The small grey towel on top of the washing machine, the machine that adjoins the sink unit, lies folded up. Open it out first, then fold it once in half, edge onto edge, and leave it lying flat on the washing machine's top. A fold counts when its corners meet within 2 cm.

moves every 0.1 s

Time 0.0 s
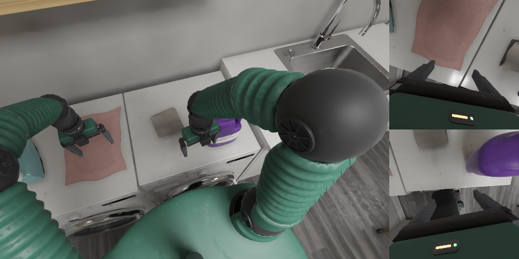C561 R503666321500600500589500545110e533540276 L402673324500600500589500545110e427560265

R501499499 L501499499
R500501499 L501501499
R500507499e500508501 L500507499e500509501
R500514499e500517500 L500514499e500517500
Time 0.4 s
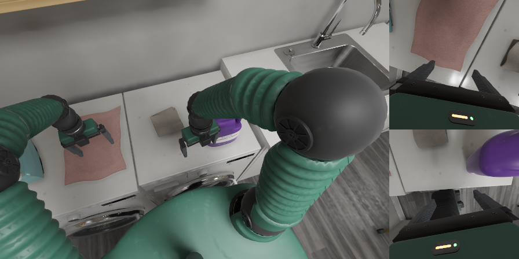C561 R503666321500600500589500545110e532539276 L402674324500600500589500545110e427559265

R501521499e499522501 L500521499e499523501
R500526500e498523506 L500525499e498524503
R500524500e498522504 L501524499e499523502
R501520499e499521501 L501521499e500522501
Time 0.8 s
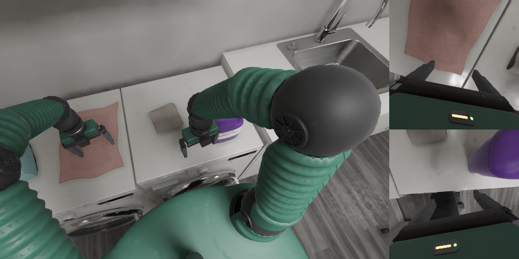C561 R503668321500600500589500545110e532541277 L402675324500600500589500545110e427561265

R501517499e501520499 L501517499e500521500
R501519498e500521501 L500518499e499521500
R500519499e500521501 L500518499e499522501
R500519499e500521500 L500518500e500521501
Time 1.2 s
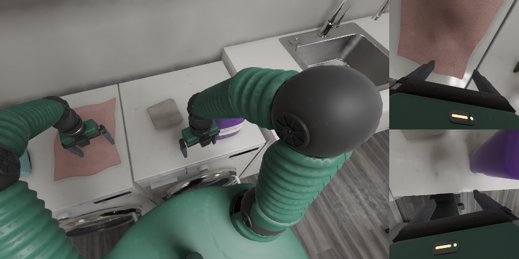C561 R503667321500600500589500545110e532540277 L402675324500600500589500545110e426560265

R501514500e501520497 L500514500e501519499
R501507499e502514496 L501507499e501513498
hold
hold
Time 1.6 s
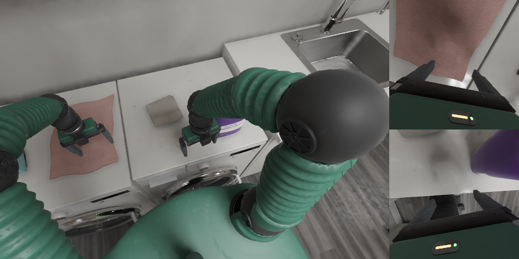C561 R503665321500600500589500545110e533540275 L402673324500600500589500545110e427560264

hold
hold
R503495495500508500491 L511497505501493499496
R506489491500516500479 L524494511503485498490
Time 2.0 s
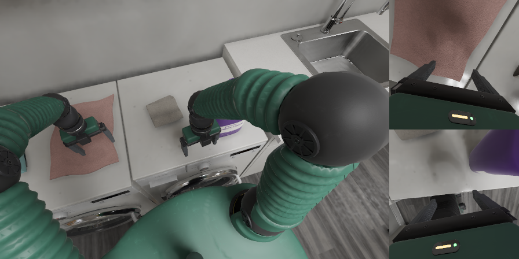C561 R504665320500600500591500541105e534540274 L404673325501600500587499549106e428560264

R510485488501523500500 L535492516504478497500
R512484487501528500490 L542491520505473496494
R511485490500531500500 L545491523506471496500
R510487494499532501493 L545491523506471496493
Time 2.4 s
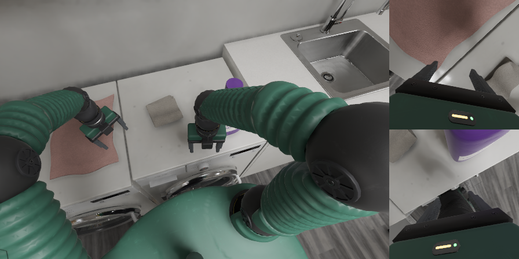C561 R508659316500600501600500503081e537539265 L420670334504600508563491577094e436558266

R510488497499532500500 L545492523506471496500
R510489497500532500495 L545494523506471497494
R510490498500532500500 L546496523506471497500
R509491499500530500500 L543498521506473498500
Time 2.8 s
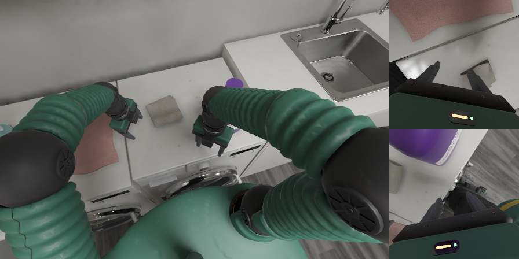C561 R512654315500600500587500451069e539539258 L442668345502598519519481596081e447557267

R506494499500518500500 L526499513505483499500e513501503
R502497499500506500500 L509499504e493500500
Le482500499
Le481501500
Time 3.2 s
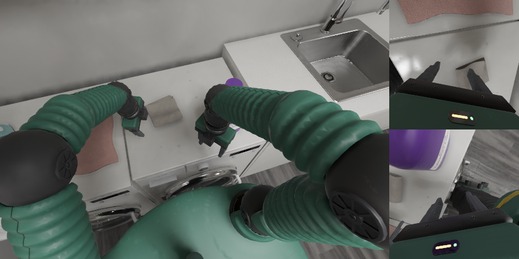C561 R513653315499600500581500442069e540539257 L446668347500597522510478597081e448557267

R499498499500502499494 L501499500500498500494e485502501
R504495499500513500500 L518501509503488500500
R507492499500522500500 L532502517505479500500
R507494498500517500500 L527501513504484500500e517506508
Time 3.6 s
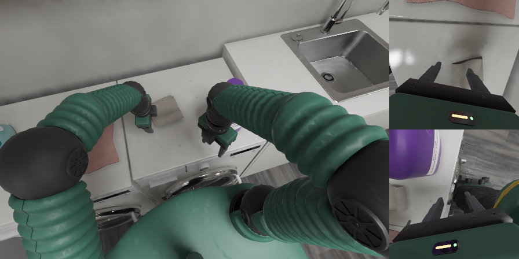C561 R515651315500600500568500426063e540539256 L455669352496597526491474596075e451559269

Le494504504
R499499499500501500500 Le483502501
R497498499 Le482503501
R499497499500502500497 L503499501501498500493e487504503
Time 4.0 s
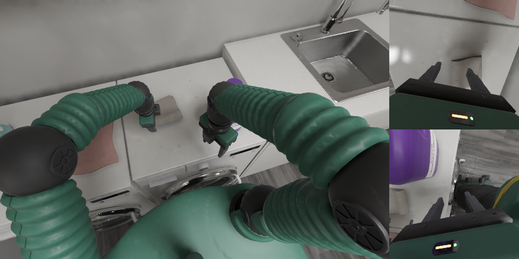C561 R515651315500600500565500424062e540539255 L455669353495596527489473596075e446560270

R502496498501508500500 L519502509503488500500e511508509
R505495498500513500500 L531504516505480500500e529511513
R505496499500510500500 L525503511504486500500e518510510
Le497506505
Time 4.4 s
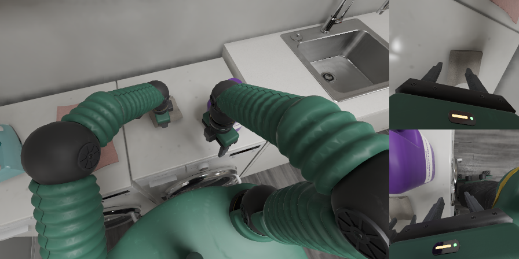C561 R516650315499600500554500416060e539539253 L464671358489595530470469590068e451564274

L499499499500499500500e486504504
L500498500501498500497e488505505
R498499498 L509500505502493500500e503507507
L517502508503489500500e517510508
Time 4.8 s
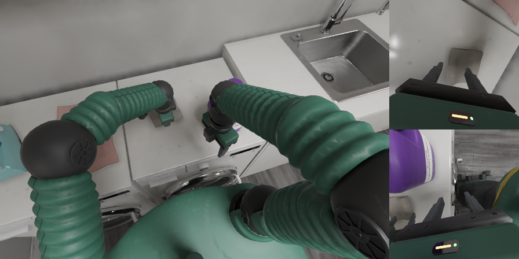C561 R516650315500600500554500416060e541539254 L468672360487594530464467587065e449566277

L514501506e515507505
L506499501501497500500e505503502
L500498499501499500500
hold
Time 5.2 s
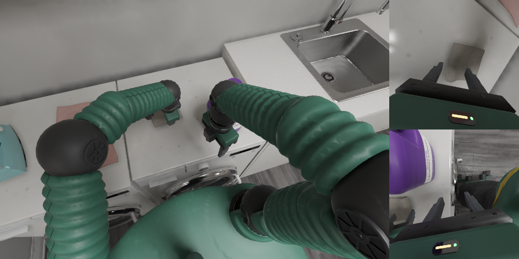C561 R516650315500600500554500416060e540539253 L470672361485594531460466585065e452568278

hold
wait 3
L499498499
R499497498 L499497498
L499497498
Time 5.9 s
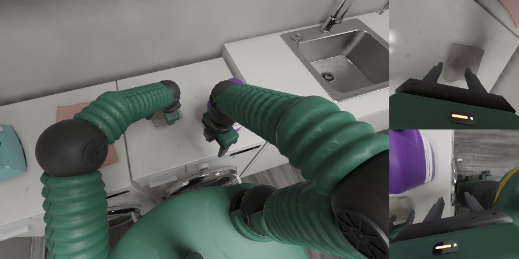C561 R516650315500600500554500416060e540539253 L469672361485594531460466585065e452567277

R500498498
hold
hold
L498507501
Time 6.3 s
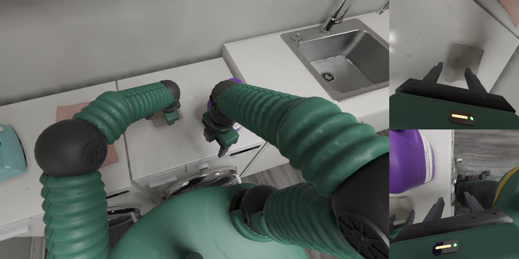C561 R516650315500600500554500416060e540539253 L469672361485594531460465585065e452567277

L497515504
L496519506500501500500
L496520507
L496518506
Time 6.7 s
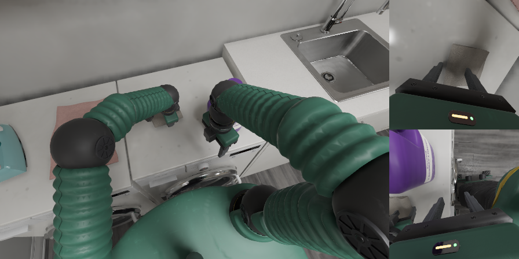C561 R516650315500600500554500416060e540539253 L468681364486594531461466585065e453573281

L497515504
L498508501
L499501500
hold
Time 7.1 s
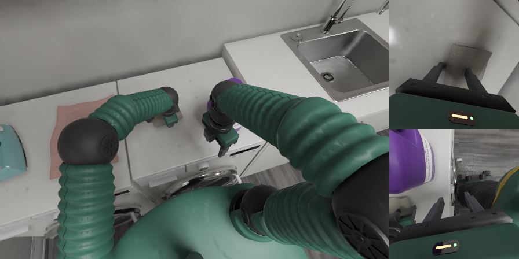C561 R516650315500600500554500416060e540539253 L467684365486594531461466585065e453575284

L499500500500500500478
L499501500
hold
hold
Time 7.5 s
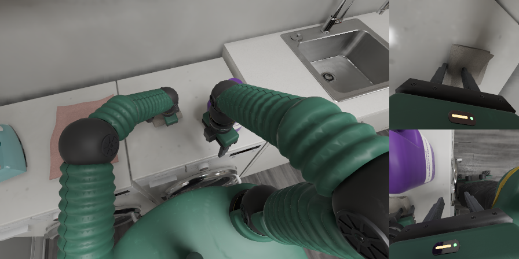C561 R516650315500600500554500416060e540539253 L467684365486594531461466586044e453576283

L500498498
hold
hold
L499499499500500500490
L499498499500500500490
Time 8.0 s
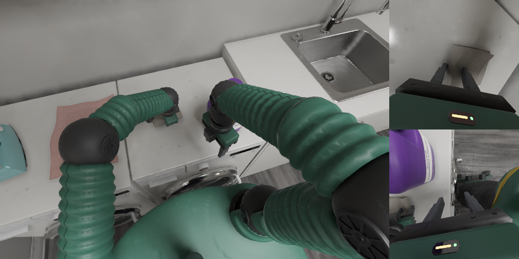C561 R516650315500600500554500416060e540539253 L467684365486594531461466585042e453576283

L500498499500500500490
L500498499501500500490
L500499499501500500490
L499499499500500500500
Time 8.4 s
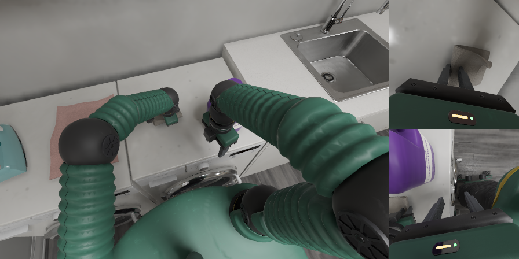C561 R516650315500600500554500416060e540539253 L467684365486594532461465585024e453575283

L499499499
L499499499500500500490
L499498499500500500490
L499499499500500500491
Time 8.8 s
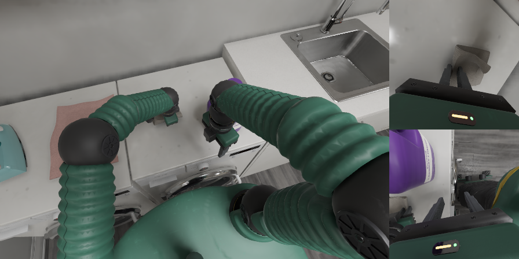C561 R516650315500600500554500416060e540539253 L467684365485594531461465585018e453575283

hold
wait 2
L499500499
hold
L499499494
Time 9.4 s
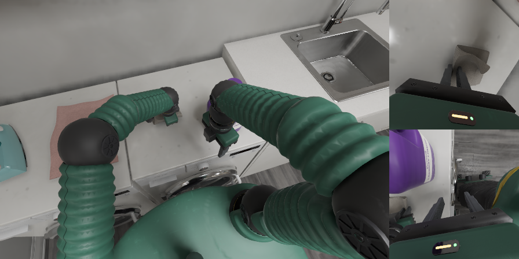C561 R516650315500600500554500416060e540539253 L467683365485594532461465585015e453575283

L498498485
L497497474498501499500
L497497464497502499500e491481486
R499498498 L497498457495503498500
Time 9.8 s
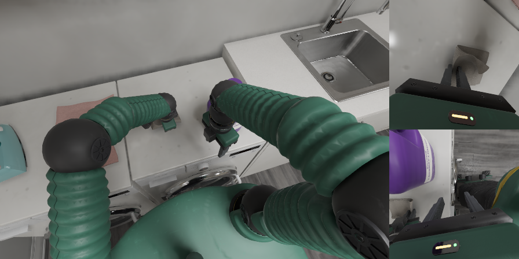C561 R516650315500600500554500416060e540539253 L466682358486594531462466586014e452569278

L496499454494504498500
L496500454494504498500
L496502457494503498500
L497503463496503499500
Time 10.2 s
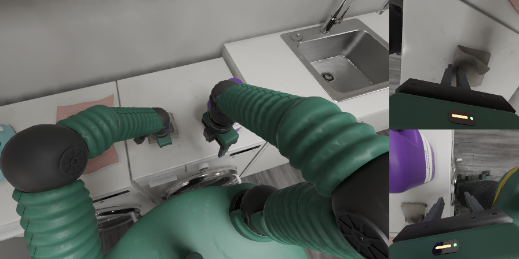C561 R516650315500600500554500416060e540539253 L465683337491596525466473590014e449560271

L498504472
L498504482498500499536e505495495
L499503491e503499499
L500500498499500500500e501501501
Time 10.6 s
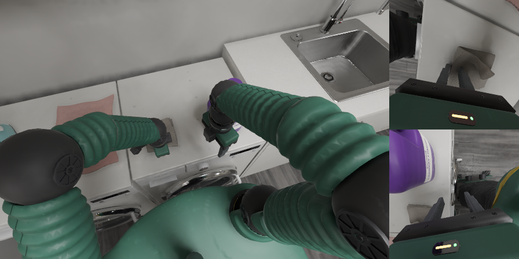C561 R516650315500600500554500416060e540539253 L464684329492597523467476591033e450557268

Le499501501
hold
hold
L499493500499500500500
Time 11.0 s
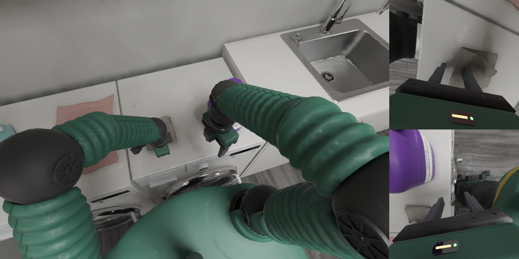C561 R516649315500600500554500416060e540539253 L464684329492597523467476591050e450558268

L498482502497500499500
L499472510494500498500
L503468520491500497497
L508473530490500496500
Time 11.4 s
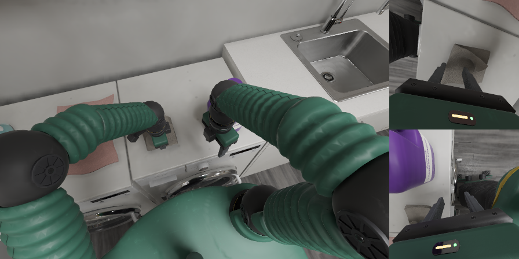C561 R516649315500600500554500416060e540539253 L465674334494599514467484593047e445558268

L511484539490500496500
L512492539491500497495
L511496532494500497500
L507497520497500498500
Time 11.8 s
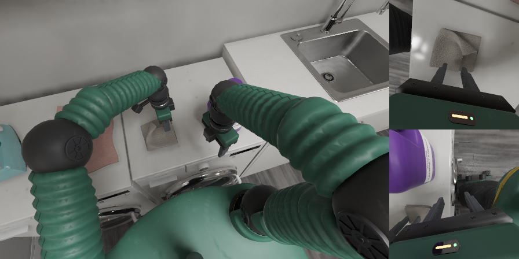C561 R516650315500600500554500416060e540539252 L469670349499600501466499594042e445572280

L503498508
hold
L499499498
L499499498500500500500
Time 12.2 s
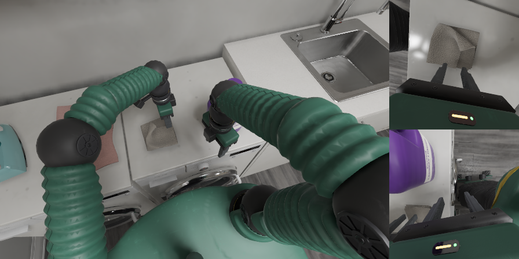C561 R516649315500600500554500416060e540539253 L470669352500600500466500594042e446574282

hold
hold
L499510498500501500500
L498521497499502500500
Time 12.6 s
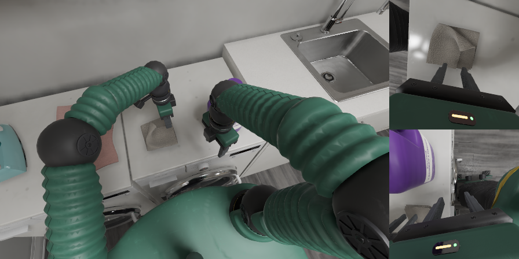C561 R516649315500600500554500416060e540539253 L470671352500600500467500594042e445575283

L497527497499502500500e495514508
L497526498500502500500
L498523498500501499500
L499518498
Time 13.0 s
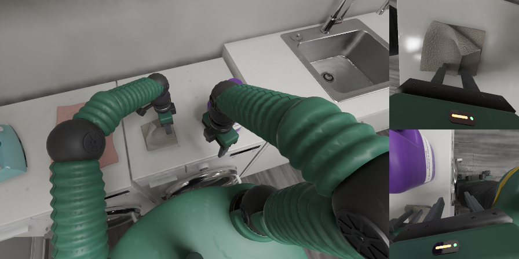C561 R516650315500600500554500416060e540539253 L469683351500600498469502595042e444581286

L500510498
hold
hold
hold
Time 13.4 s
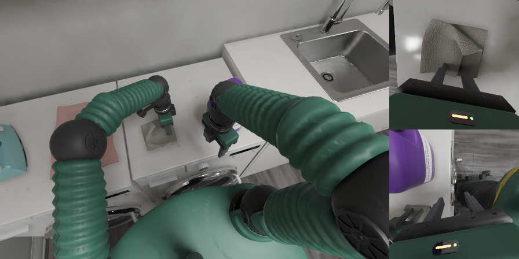C561 R516650315500600500554500416060e540539254 L469684352501600498469502595042e444582287

hold
L500503498
L500501498500500500490
L500501498500500500490
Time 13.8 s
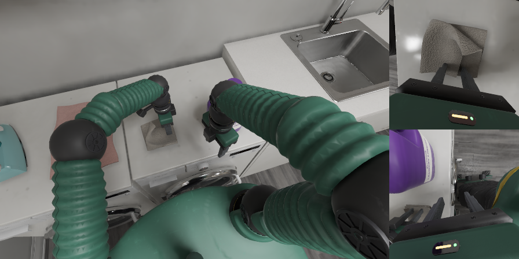C561 R516650315500600500554500416060e540539253 L469684351501600498469502595035e444582287

L500502498500500500490
L499502500501500500490
L499502500501500500490
L499502500500500500490
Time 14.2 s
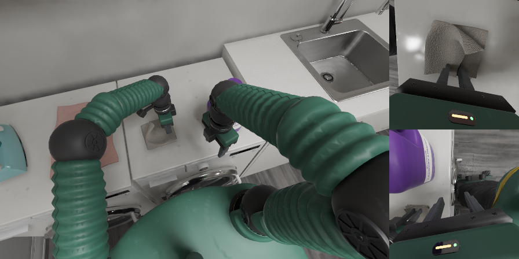C561 R516650315500600500554500416060e540539254 L469684352501600498469502595022e444582287

L499502500500500500490
L499502499500500500490
R498499500 L499500499501501500490
R489499506 L497491496503505498491
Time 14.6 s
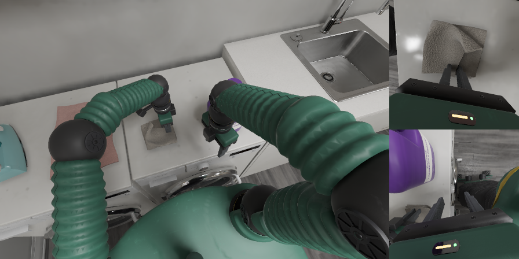C561 R515650316500600500554500416060e540539254 L469683352501600499471501596016e444581287

R478500512500500500497 L494481491506511495491
R467501518 L489476487509518492493
R460501522 L485476485512523491495
R458503526 L483480484515526491500e457476466
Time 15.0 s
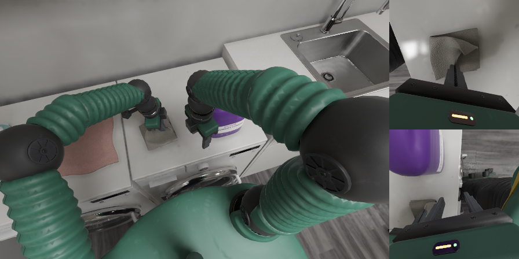C561 R501651324500600500554499416057e536539266 L464674346513598512498488599004e433569276

R459506528501501501495 L482484482516527492500e453484465
R461510530501503501500 L482487482516527492500
R463513531501503501500 L482489483516527491500
R465516533501504500500 L482490483516527491490
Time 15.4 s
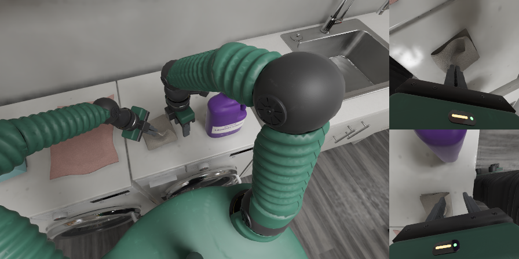C561 R485656337500600500551499414052e528543285 L457670339532591526533463587003e413565261

R467517534501504500495 L483489484515526492500
R468519534501504501500 L486490486513523493500
R469519534501505501497 L489492489511518494500
R471519534501505501500 L494495494506510496500
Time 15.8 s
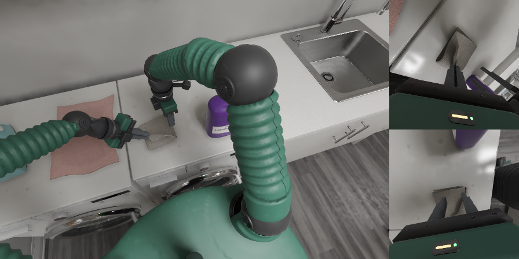C561 R472664352501600499545499411044e519554302 L452667334548582530552446566003e395575249

R472518533501504501500
R477516529501504501500
R483512522501503501500
R491505512
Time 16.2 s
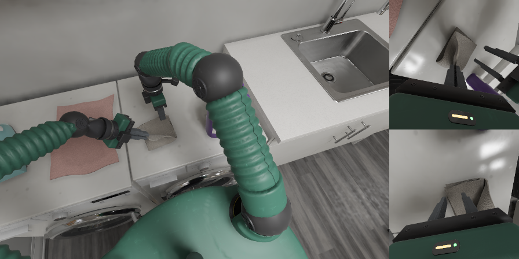C561 R462671362500600499541499409044e510565311 L452667334549582529552445565003e393577247

R498500504
hold
R502498499501500500500
hold
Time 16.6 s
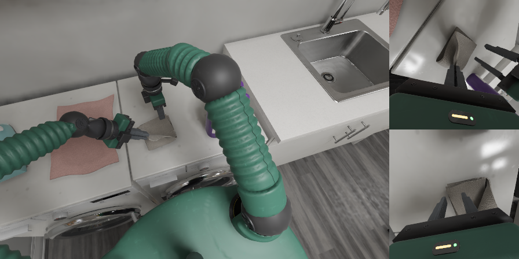C561 R462671363500600500541500409044e509566312 L452666334549582529552445565003e393577248

hold
hold
L502499499
R502499500
hold
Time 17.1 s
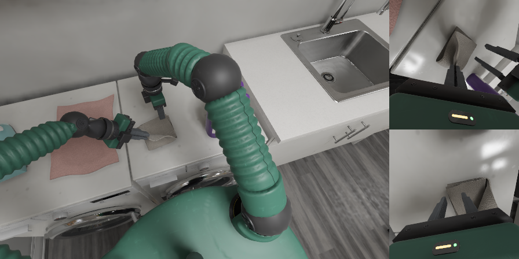C561 R462671363500600500541500409044e509566312 L452667334549582529552445565003e393577248

hold
hold
R500508502501496501500
R500518504502492501500
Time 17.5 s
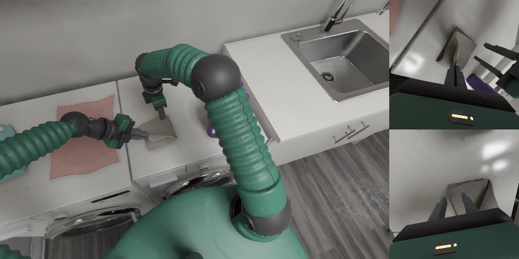C561 R462674364499600501544501410044e509567313 L452667334549582529552445565003e393577248

R500523505502492501500
R500522504502494501500
R501520502502496501500
R501516499
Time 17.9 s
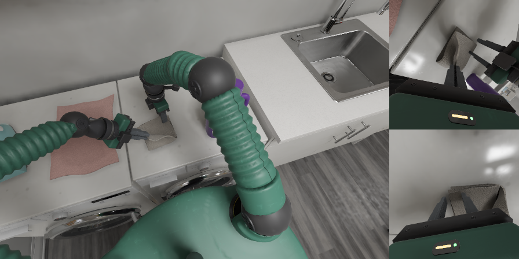C561 R462683366498600503551504414044e508571316 L452667334549582529552445565003e393577248

R501509498
hold
hold
hold
hold
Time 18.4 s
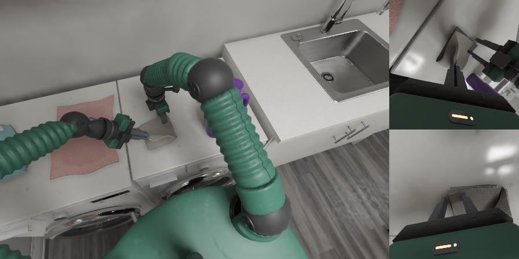C561 R462684366498600503552504414043e507572316 L452667334549582529552445565003e393577248

R501501499500500500460
R501500499500500500460
R500500500500500500462
hold
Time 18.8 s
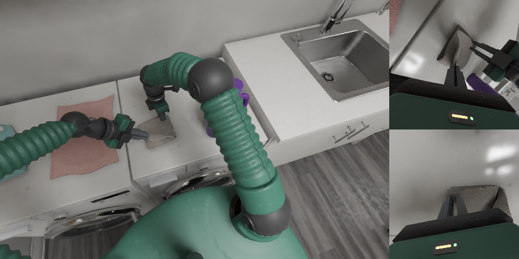C561 R461684366498600503552503414013e507572317 L452667334549582529552445565003e393577248

L501499500
hold
R502501499
R502492497
R504483495
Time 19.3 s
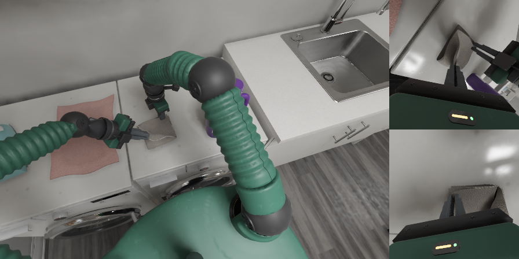C561 R462682365498600503552504415006e508571316 L452667334549582529552445565003e393577248

R505478494e508488495
R504478496
R502486497
hold
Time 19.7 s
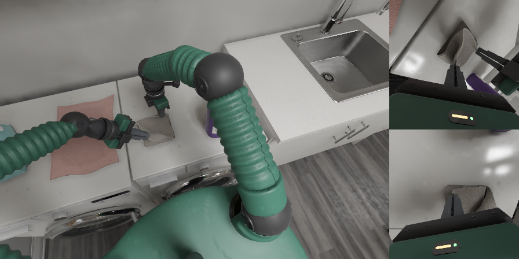C561 R463675364498600503552503414003e511566313 L452667334549582529552445565003e393577248

hold
hold
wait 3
R505491503501502500500 L501494501503507504500
R510483507503505500500 L501488504506514508500e502503505
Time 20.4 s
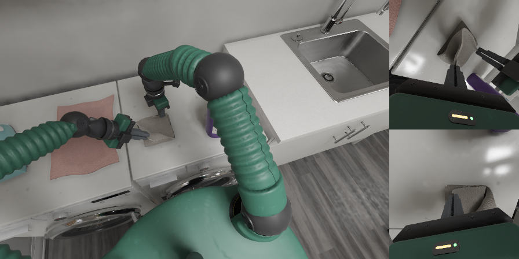C561 R463674364499600504551504414003e511566313 L452666334549582529556445563003e393576248

R514477510504506500500 L501484506508520511500e503503507
R516474511504507500500 L501483507508523512500e505501510
R517473511504507499500 L501482507508524512500
R517474512504507499500 L500481507509524513500
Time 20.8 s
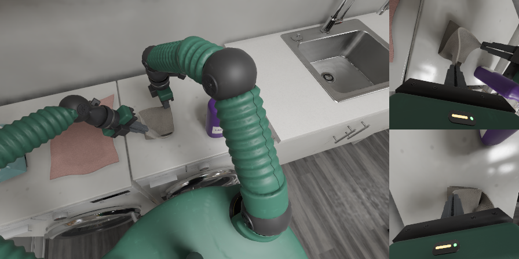C561 R469664369499600510542509410003e515560309 L452659337543587524580451534003e395576251

R516473512505507499500 L500481508509524513500
R516472512505507500500 L500480509509524514500
R516473513505506500500 L500479510509524514500
R515473514506505500500 L498478511509523514500
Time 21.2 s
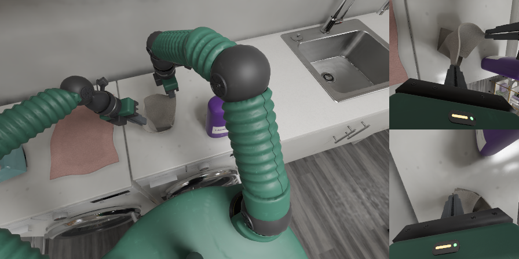C561 R476653375501599516533515407003e518556304 L451651341533592522594467497003e399574255

R514472515506504501500 L497477513509523515500e511497511
R513471515506503501500 L496475514509522516500
R512471516507502501500 L496474516509522516500
R511471517508501501500 L495473518509522517500
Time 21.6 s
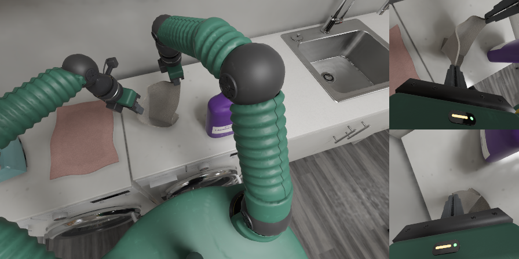C561 R481641382500597525529524407003e521552300 L449641348520595525592490462003e405571259

R511471517508500502500 L494472519509521517500
R510471518508499502500 L493471520510521518500
R510471518508499502500 L492471522510521518500
R508471520508499503500 L490471525510520518500
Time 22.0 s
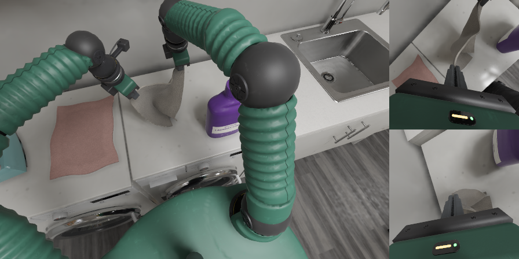C561 R485629390497593536528536411003e524549297 L446629357505594533574519435003e411568262

R505473523510500504500 L487473530511519518500e511501510
R503474525511500504500 L485475535512518518500e509504511
R498478526511499504500 L482479541512515516500e510507514
R494483527511499505500 L478483544511511514500e510510517
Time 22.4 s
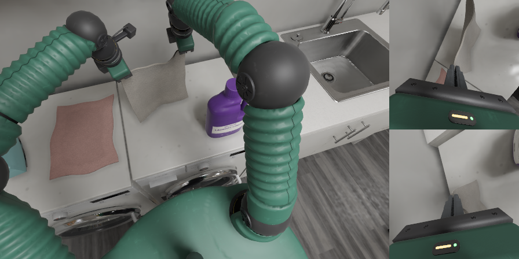C561 R486618401492587549527550417003e526549297 L440619372492588548547545424003e416569267

R491488527511499506500 L477487546511508512500e510513519
R490489527511500506500 L477490547511506511500e511515519
R490490526511500506500 L477490546511506511500e512518520
R490490525511499506500 L478490544511505510500e513520520
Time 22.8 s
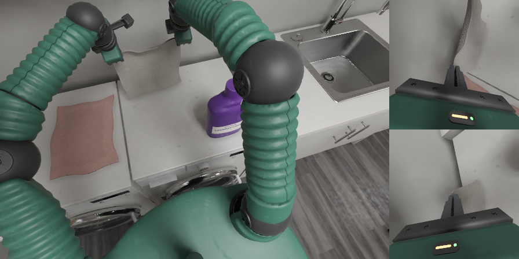C561 R482615413485577562522564426003e525551300 L430615392485578560529562427003e422575275

R492491521510499505500 L481492537510504509500
R494492515507500503500 L485493528508503507500
R497494507504500502500 L491495515505502504500
R499496501 L496497504
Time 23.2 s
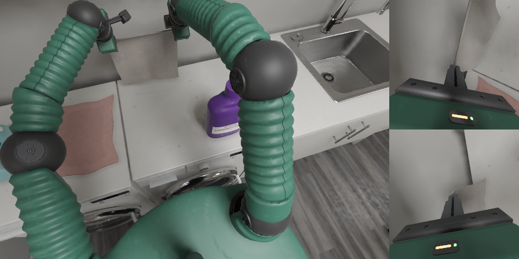C561 R480612420480570569519572433003e525552301 L424612404481570569519571432003e426581281

R500498498501500500500
hold
hold
hold
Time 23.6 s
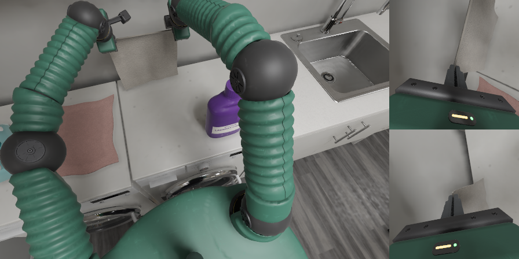C561 R479612420480569569519572433003e525552302 L424612404481570569519572433003e426581281

hold
R500498498 L499499497
hold
L498498497
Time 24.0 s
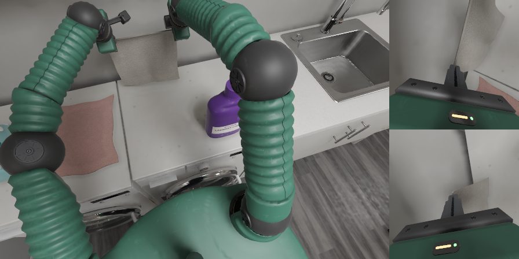C561 R479612420480569569519572433003e525552302 L424613404481570569519572433003e426581281

R500498498
hold
hold
hold
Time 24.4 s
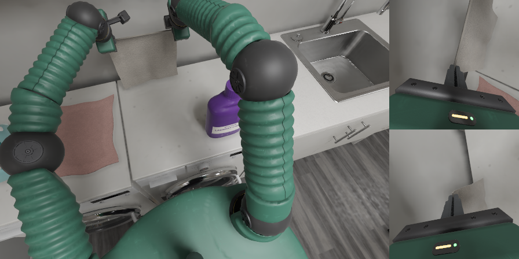C561 R479612420480569569519572433003e525552302 L423612404481570569519572433003e425581281

hold
hold
hold
hold
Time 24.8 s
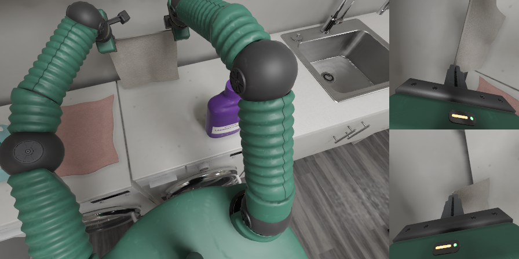C561 R479612420480569569519572433003e525552302 L423613404481570569519572433003e425581281

hold
hold
hold
hold
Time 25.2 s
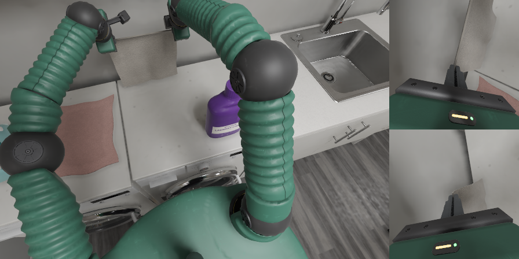C561 R479612420480569569519572433003e525552302 L423613404481570569519572433003e425581281

hold
hold
hold
hold
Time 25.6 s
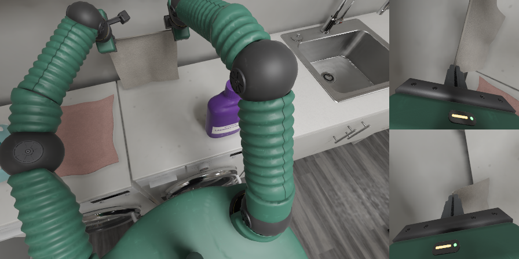C561 R479612420480569569519572433003e525552302 L423613404481570569519572433003e425581281

hold
hold
hold
hold
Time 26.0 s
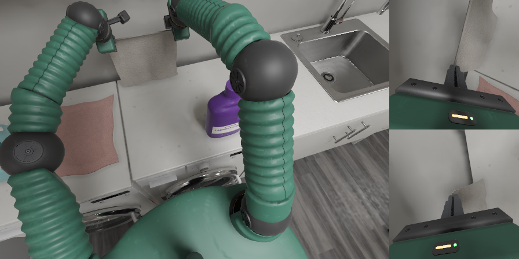C561 R479612420480569569519572433003e525552302 L423613404481570569519572433003e425581281

hold
hold
hold
hold
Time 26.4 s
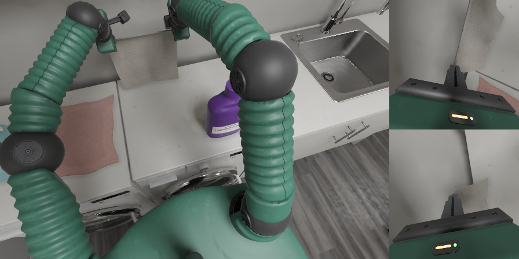C561 R479612420480569569519572433003e525552302 L423613404481570569519572433003e425581281

hold
hold
hold
hold
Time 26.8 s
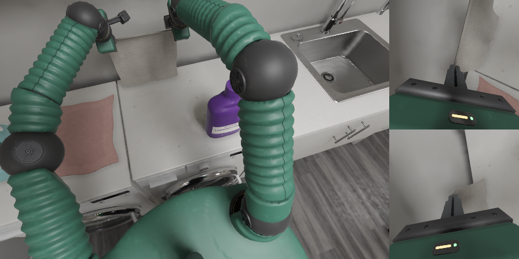C561 R479612420480569569519572433003e525552302 L423613404481570569519572433003e425581281

hold
hold
hold
hold
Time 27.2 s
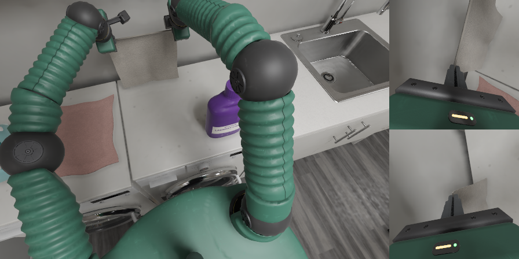C561 R479612420480569569519572433003e525552302 L423613404481570569519572433003e425581281

hold
hold
hold
hold
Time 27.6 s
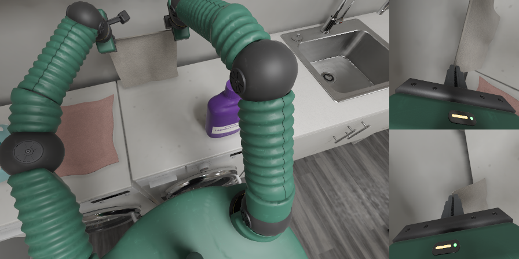C561 R479612420480569569519572433003e525552302 L423613404481570569519572433003e425581281

hold
hold
hold
R503505489498500498500 L502506489498500500500
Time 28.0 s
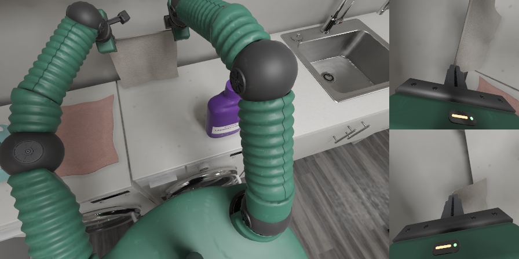C561 R479612420480569569519572433003e525552302 L423613404481570569519572433003e425581281

R505514479495501496500 L505514479495500499500
R507521470493501494500 L507521469492500498500
R509527464491501493500 L509526462489500497500e485496489
R510530461490501492500 L510530460488500497500e485498490
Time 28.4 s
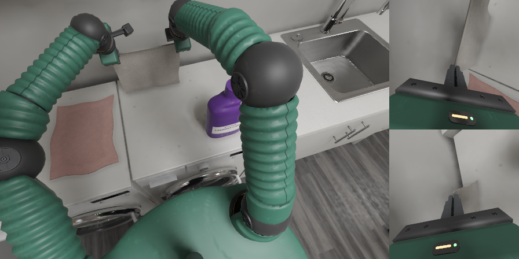C561 R482621409486577563523564427003e524549297 L426622393482577562520564426003e419577275

R510532461489501492500 L511532461488500496500
R511532462489501493500 L510533461487500496500
R510533463489501494500 L510534461487500496500
R510534463488501494500e500501503 L511534462487500497500
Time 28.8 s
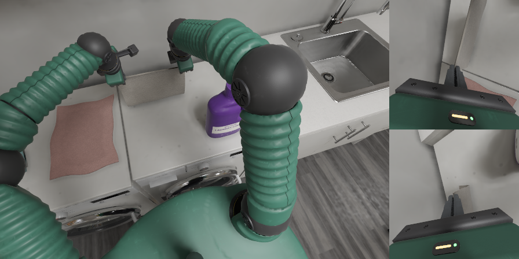C561 R486634395494585552528551419003e524548294 L430634379486586549523551417003e414576271

R510534463488502494500 L511534462488500497500
R511534464489502494500 L511535462487500496500e490508499
R510533464489501495500 L510534463487500496500e490511500
R510533463489501495500 L510534463488500497500e491510500
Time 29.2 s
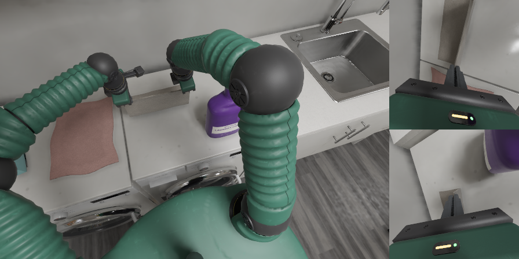C561 R491651378503593535530533410003e523548294 L435651362491594532525533409003e409578269

R510533463490502495500 L510534463490500497500
R510533463492502496500 L511533462491500497500
R510533463493501498500 L510533462492500498500
R510533463493501498500 L510533463493500498500e492508498
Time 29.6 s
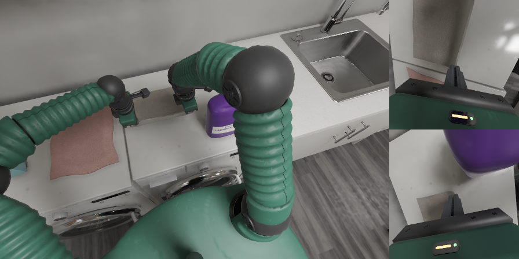C561 R496666362509597523530520407003e521549295 L440667346495598519526520406003e406580267

R511532464494501498500 L510532464493500498500e492509498
R510528466495501499500 L509528466494500499500e494507499
R508523469496501499500 L509523469495500499500e495505499
R507517474496500499500 L508516473496500499500e495504498
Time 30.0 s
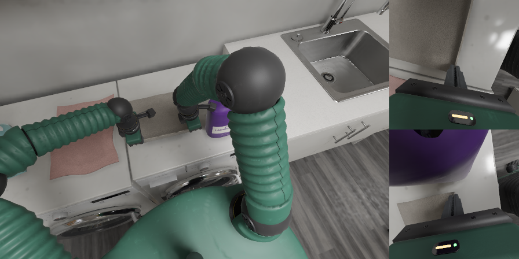C561 R500679348512598516529512405003e518550296 L444679332496599511527512404003e403582266

R506511479497500499500 L506511479497500499500
R504506487 L503506487
R502502495499500500529 L501502495498500500528
L500501499
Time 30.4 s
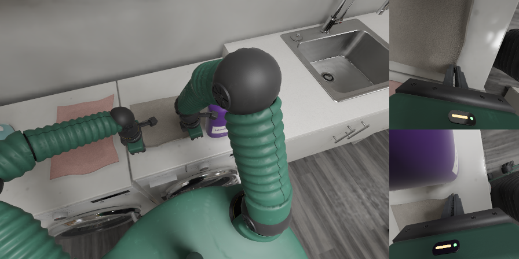C561 R501682343512598514529510405004e517551297 L445682327497600509527510404007e402582266

hold
hold
R500496499 L501496498501500500500
R500487497500500502500 L501487497
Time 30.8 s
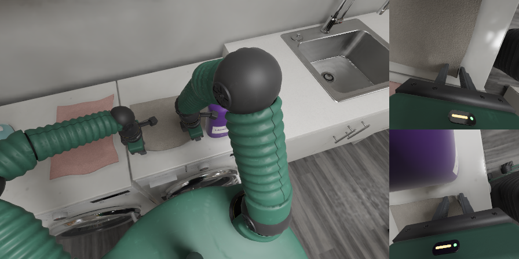C561 R501682343512598513529509405032e518551296 L445682327497600508527509404032e402582266

R501478496501500505500 L501478496502500500500
R502475495501500506500 L502475495502500501500
R502477495501500505503 L502477495502500501503
R501486497500500503503 L501486497
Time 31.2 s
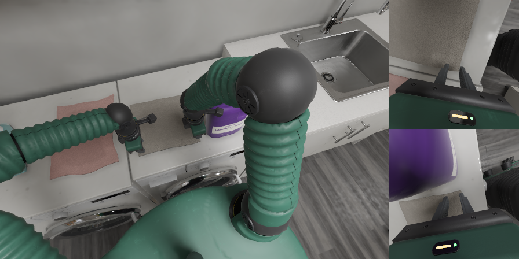C561 R501674342506599514528512405032e525545289 L446674326496599511527512404032e403576261

hold
hold
hold
hold
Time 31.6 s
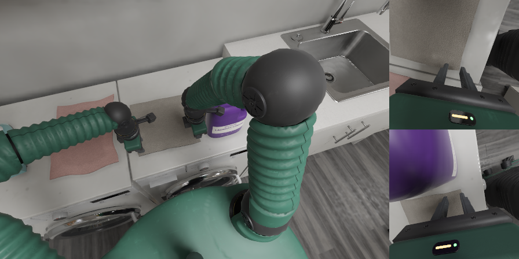C561 R502672341504599514528512405035e526545288 L446673325497599511527512404035e403575261

R501498499 L501498498
hold
hold
hold
hold
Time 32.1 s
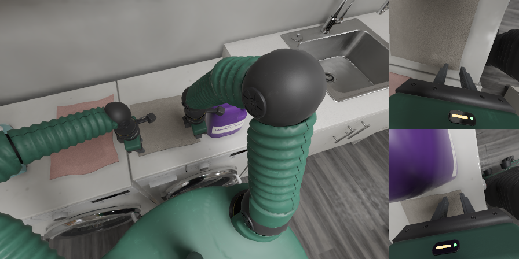C561 R502672341504599514528512405035e526545288 L446672325496599511527512404035e403575261

hold
L501498500
hold
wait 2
R498509495501500501500 L499508496502500500500e496505500
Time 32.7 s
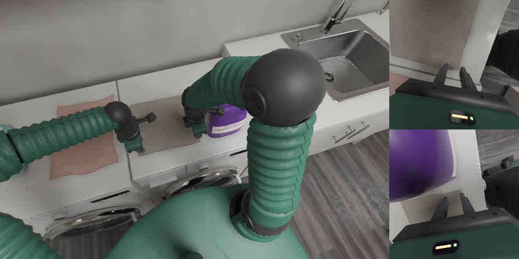C561 R502672341504599514528512405035e526545288 L446672325496599511527512404035e403575261

R495519491502501501500 L498518494503500500500
R494523491503501501500 L497523494503501501500
R495523493502501500500 L497524495
R498522495501501500500 L499522496
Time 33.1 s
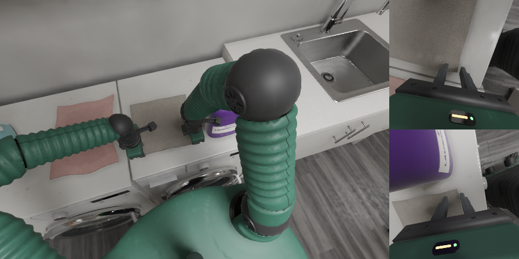C561 R499682338503599517526515405035e520548292 L445682323496599515526515405035e402578262

R500518497 L500518498
R501510499 L500510499
hold
hold
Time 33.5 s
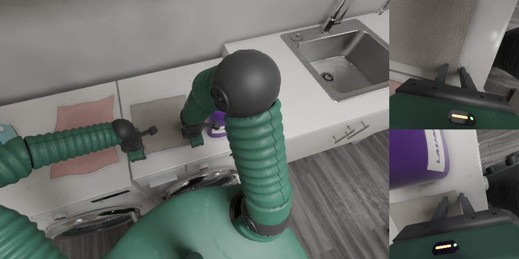C561 R499686339503598517526516405034e517550296 L444686324496599515526516405034e401580264

hold
hold
R500502500501500500466 L500502499501500500466
hold
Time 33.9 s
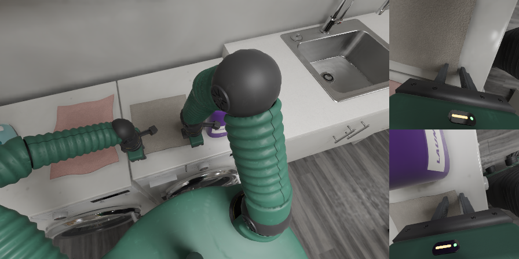C561 R499686338504599516526515405030e517550296 L444686323496599515526515405029e401580264

hold
hold
R501500502500500500500 L500500502499500500500
R500493504498500498500 L499494504497500499500e498506502
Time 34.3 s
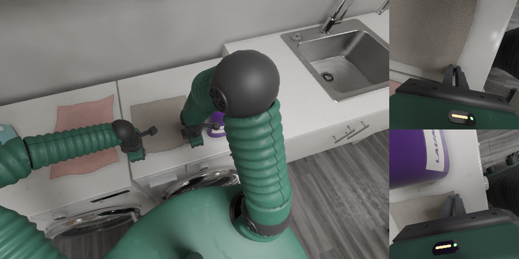C561 R499686338503598517526516405009e516550295 L444686324496599515526516405008e401580264

R499486508495500496500 L498487507494500499500e498506503
R497480511493500494500 L497481510493500498500e500505504
R497476511493501494500 L497477510492500497500e502504506
R498477508494501494500 L498477509493500498500e503504507
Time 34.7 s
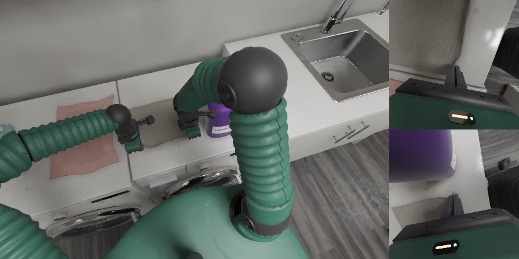C561 R498679342511599509526506404004e519550296 L443679327499600506526506404003e401581264

R499481505495500495500e503502506 L499481506494500498500
R499489503 L500489503
hold
hold
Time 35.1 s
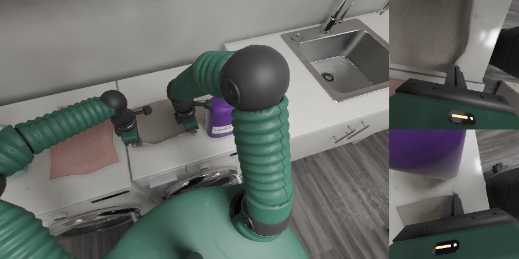C561 R498674344515599505527500404004e520550297 L443675329500600500526500403003e402582266

hold
hold
hold
R501500500
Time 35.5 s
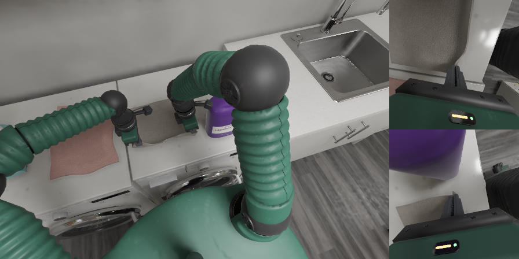C561 R498674344515599505527501404004e520550297 L443675329500600501526500403003e402582266

L500499499499500500500
hold
hold
hold
hold
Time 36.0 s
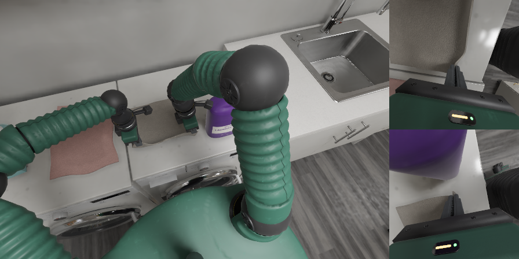C561 R498675344515599505527501404004e520550297 L443675329500600500526500403003e402583266

R497490508500499500500 L497489505501498501500
R494481519500497500500 L494480512502497501500
R492476526501496500500 L491475518503497501500
R490475531502496501500 L489474523503496501500
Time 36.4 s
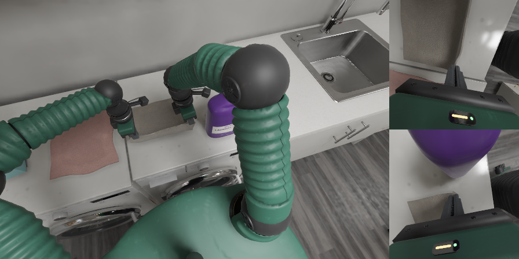C561 R495667353514599506531502405004e521551298 L440667335499600503530503405003e404580266

R489478534 L487477529502497501500
R489484537501499500500 L486483534502499501500
R488493539502499500500 L485493538503500501500e511515519
R488501540 L484501539503500502500e512520521
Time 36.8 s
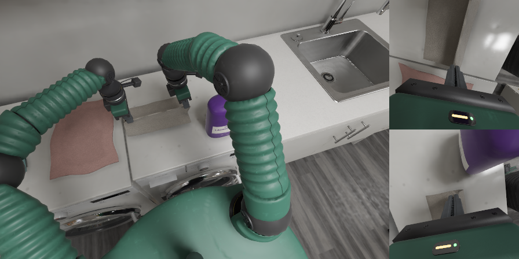C561 R489662369514599508532503405004e519555305 L434661350499600506531506405003e408583272

R489510538502500500500 L485510537503500502500e514524523
R489517535503500501500 L487517535503500502500
R491522530 L489522531503499502500
R492523526 L490524526503499502500
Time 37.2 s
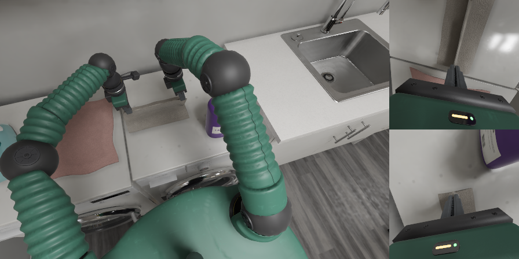C561 R485669382513599509532505405004e514567315 L429668363498600508531508405003e415593281

R494522520502499500500 L492524521
R495521516 L493522517502500501500
R496519513 L494520513502500501500
R496517511 L495518510502500501500
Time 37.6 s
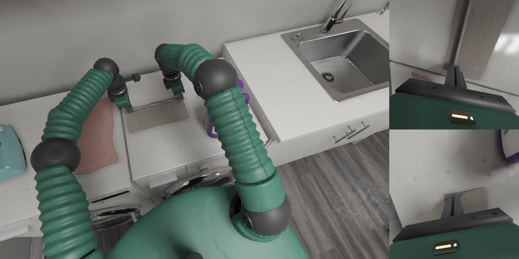C561 R482679390513599510533506406004e510577321 L426679372497599510531511406003e420602286

R498510506 L497511506
R500503501502500500530 L498504501501500501531
hold
hold
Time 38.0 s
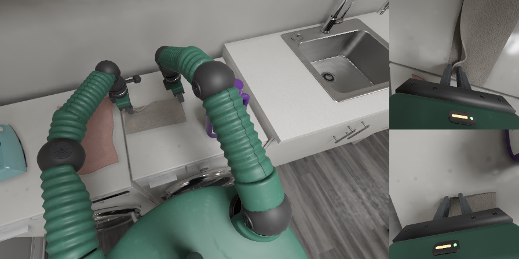C561 R482681392513598512533507406034e510579322 L425681373496599511531512406023e422605288

hold
hold
hold
R500496499500500500503 L501496498500500500503
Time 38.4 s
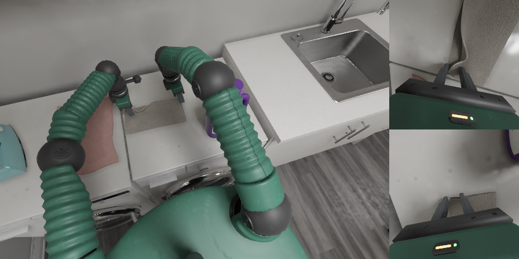C561 R482681392513598512533507406034e510579322 L425681373496599512531512406034e422605287

R500486497 L501485497
R501474495500500501509 L502473495500500500509
R504461489 L504461488e492480491
R507455481500500500515 L506455481500500500516
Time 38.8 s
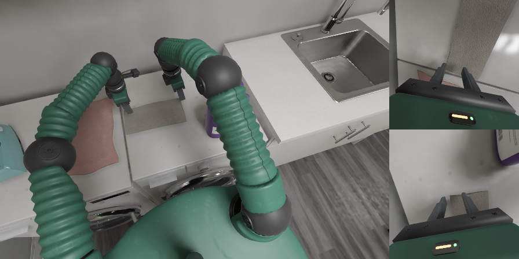C561 R483669389512599512533508406052e512573319 L427669370496599512531512406052e420599285

R508456472e513468479 L508456472
R510462467499500499511 L510463467500500500511
R510471470 L509472469
R507480476 L507480476
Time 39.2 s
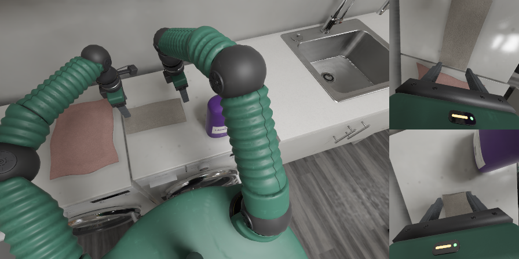C561 R487655378512598512533507406070e517559309 L430655359495599512531513406070e413585276

R504490487 L504489487
R501496495500500500500
hold
hold
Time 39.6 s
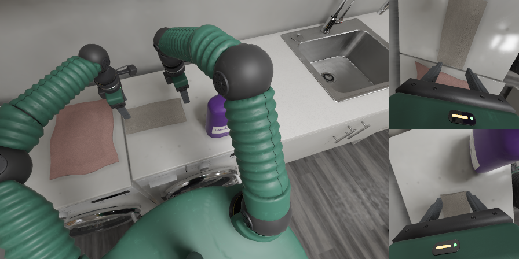C561 R488654375512598512533507406070e519556305 L431654357496599512531512406070e412582274

L501499498
hold
hold
hold
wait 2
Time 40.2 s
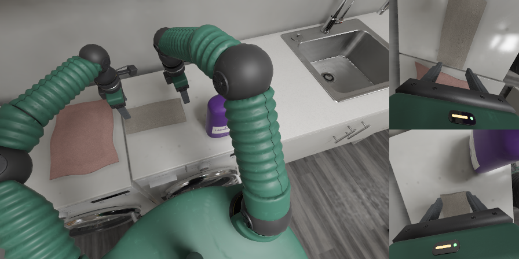C561 R488654375513598512533507406070e519556306 L431654357496599512531512406070e412582274

hold
hold
hold
hold
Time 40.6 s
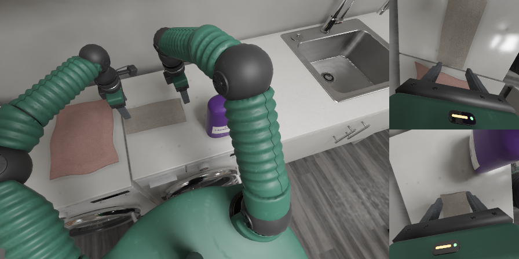C561 R488654375512598512533507406070e519556306 L431654357496599512531512406070e412582274

hold
hold
hold
hold
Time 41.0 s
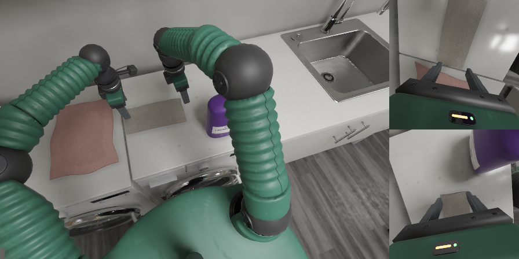C561 R488654375512598512533507406070e519556306 L431654357496599512531512406070e412582274

done
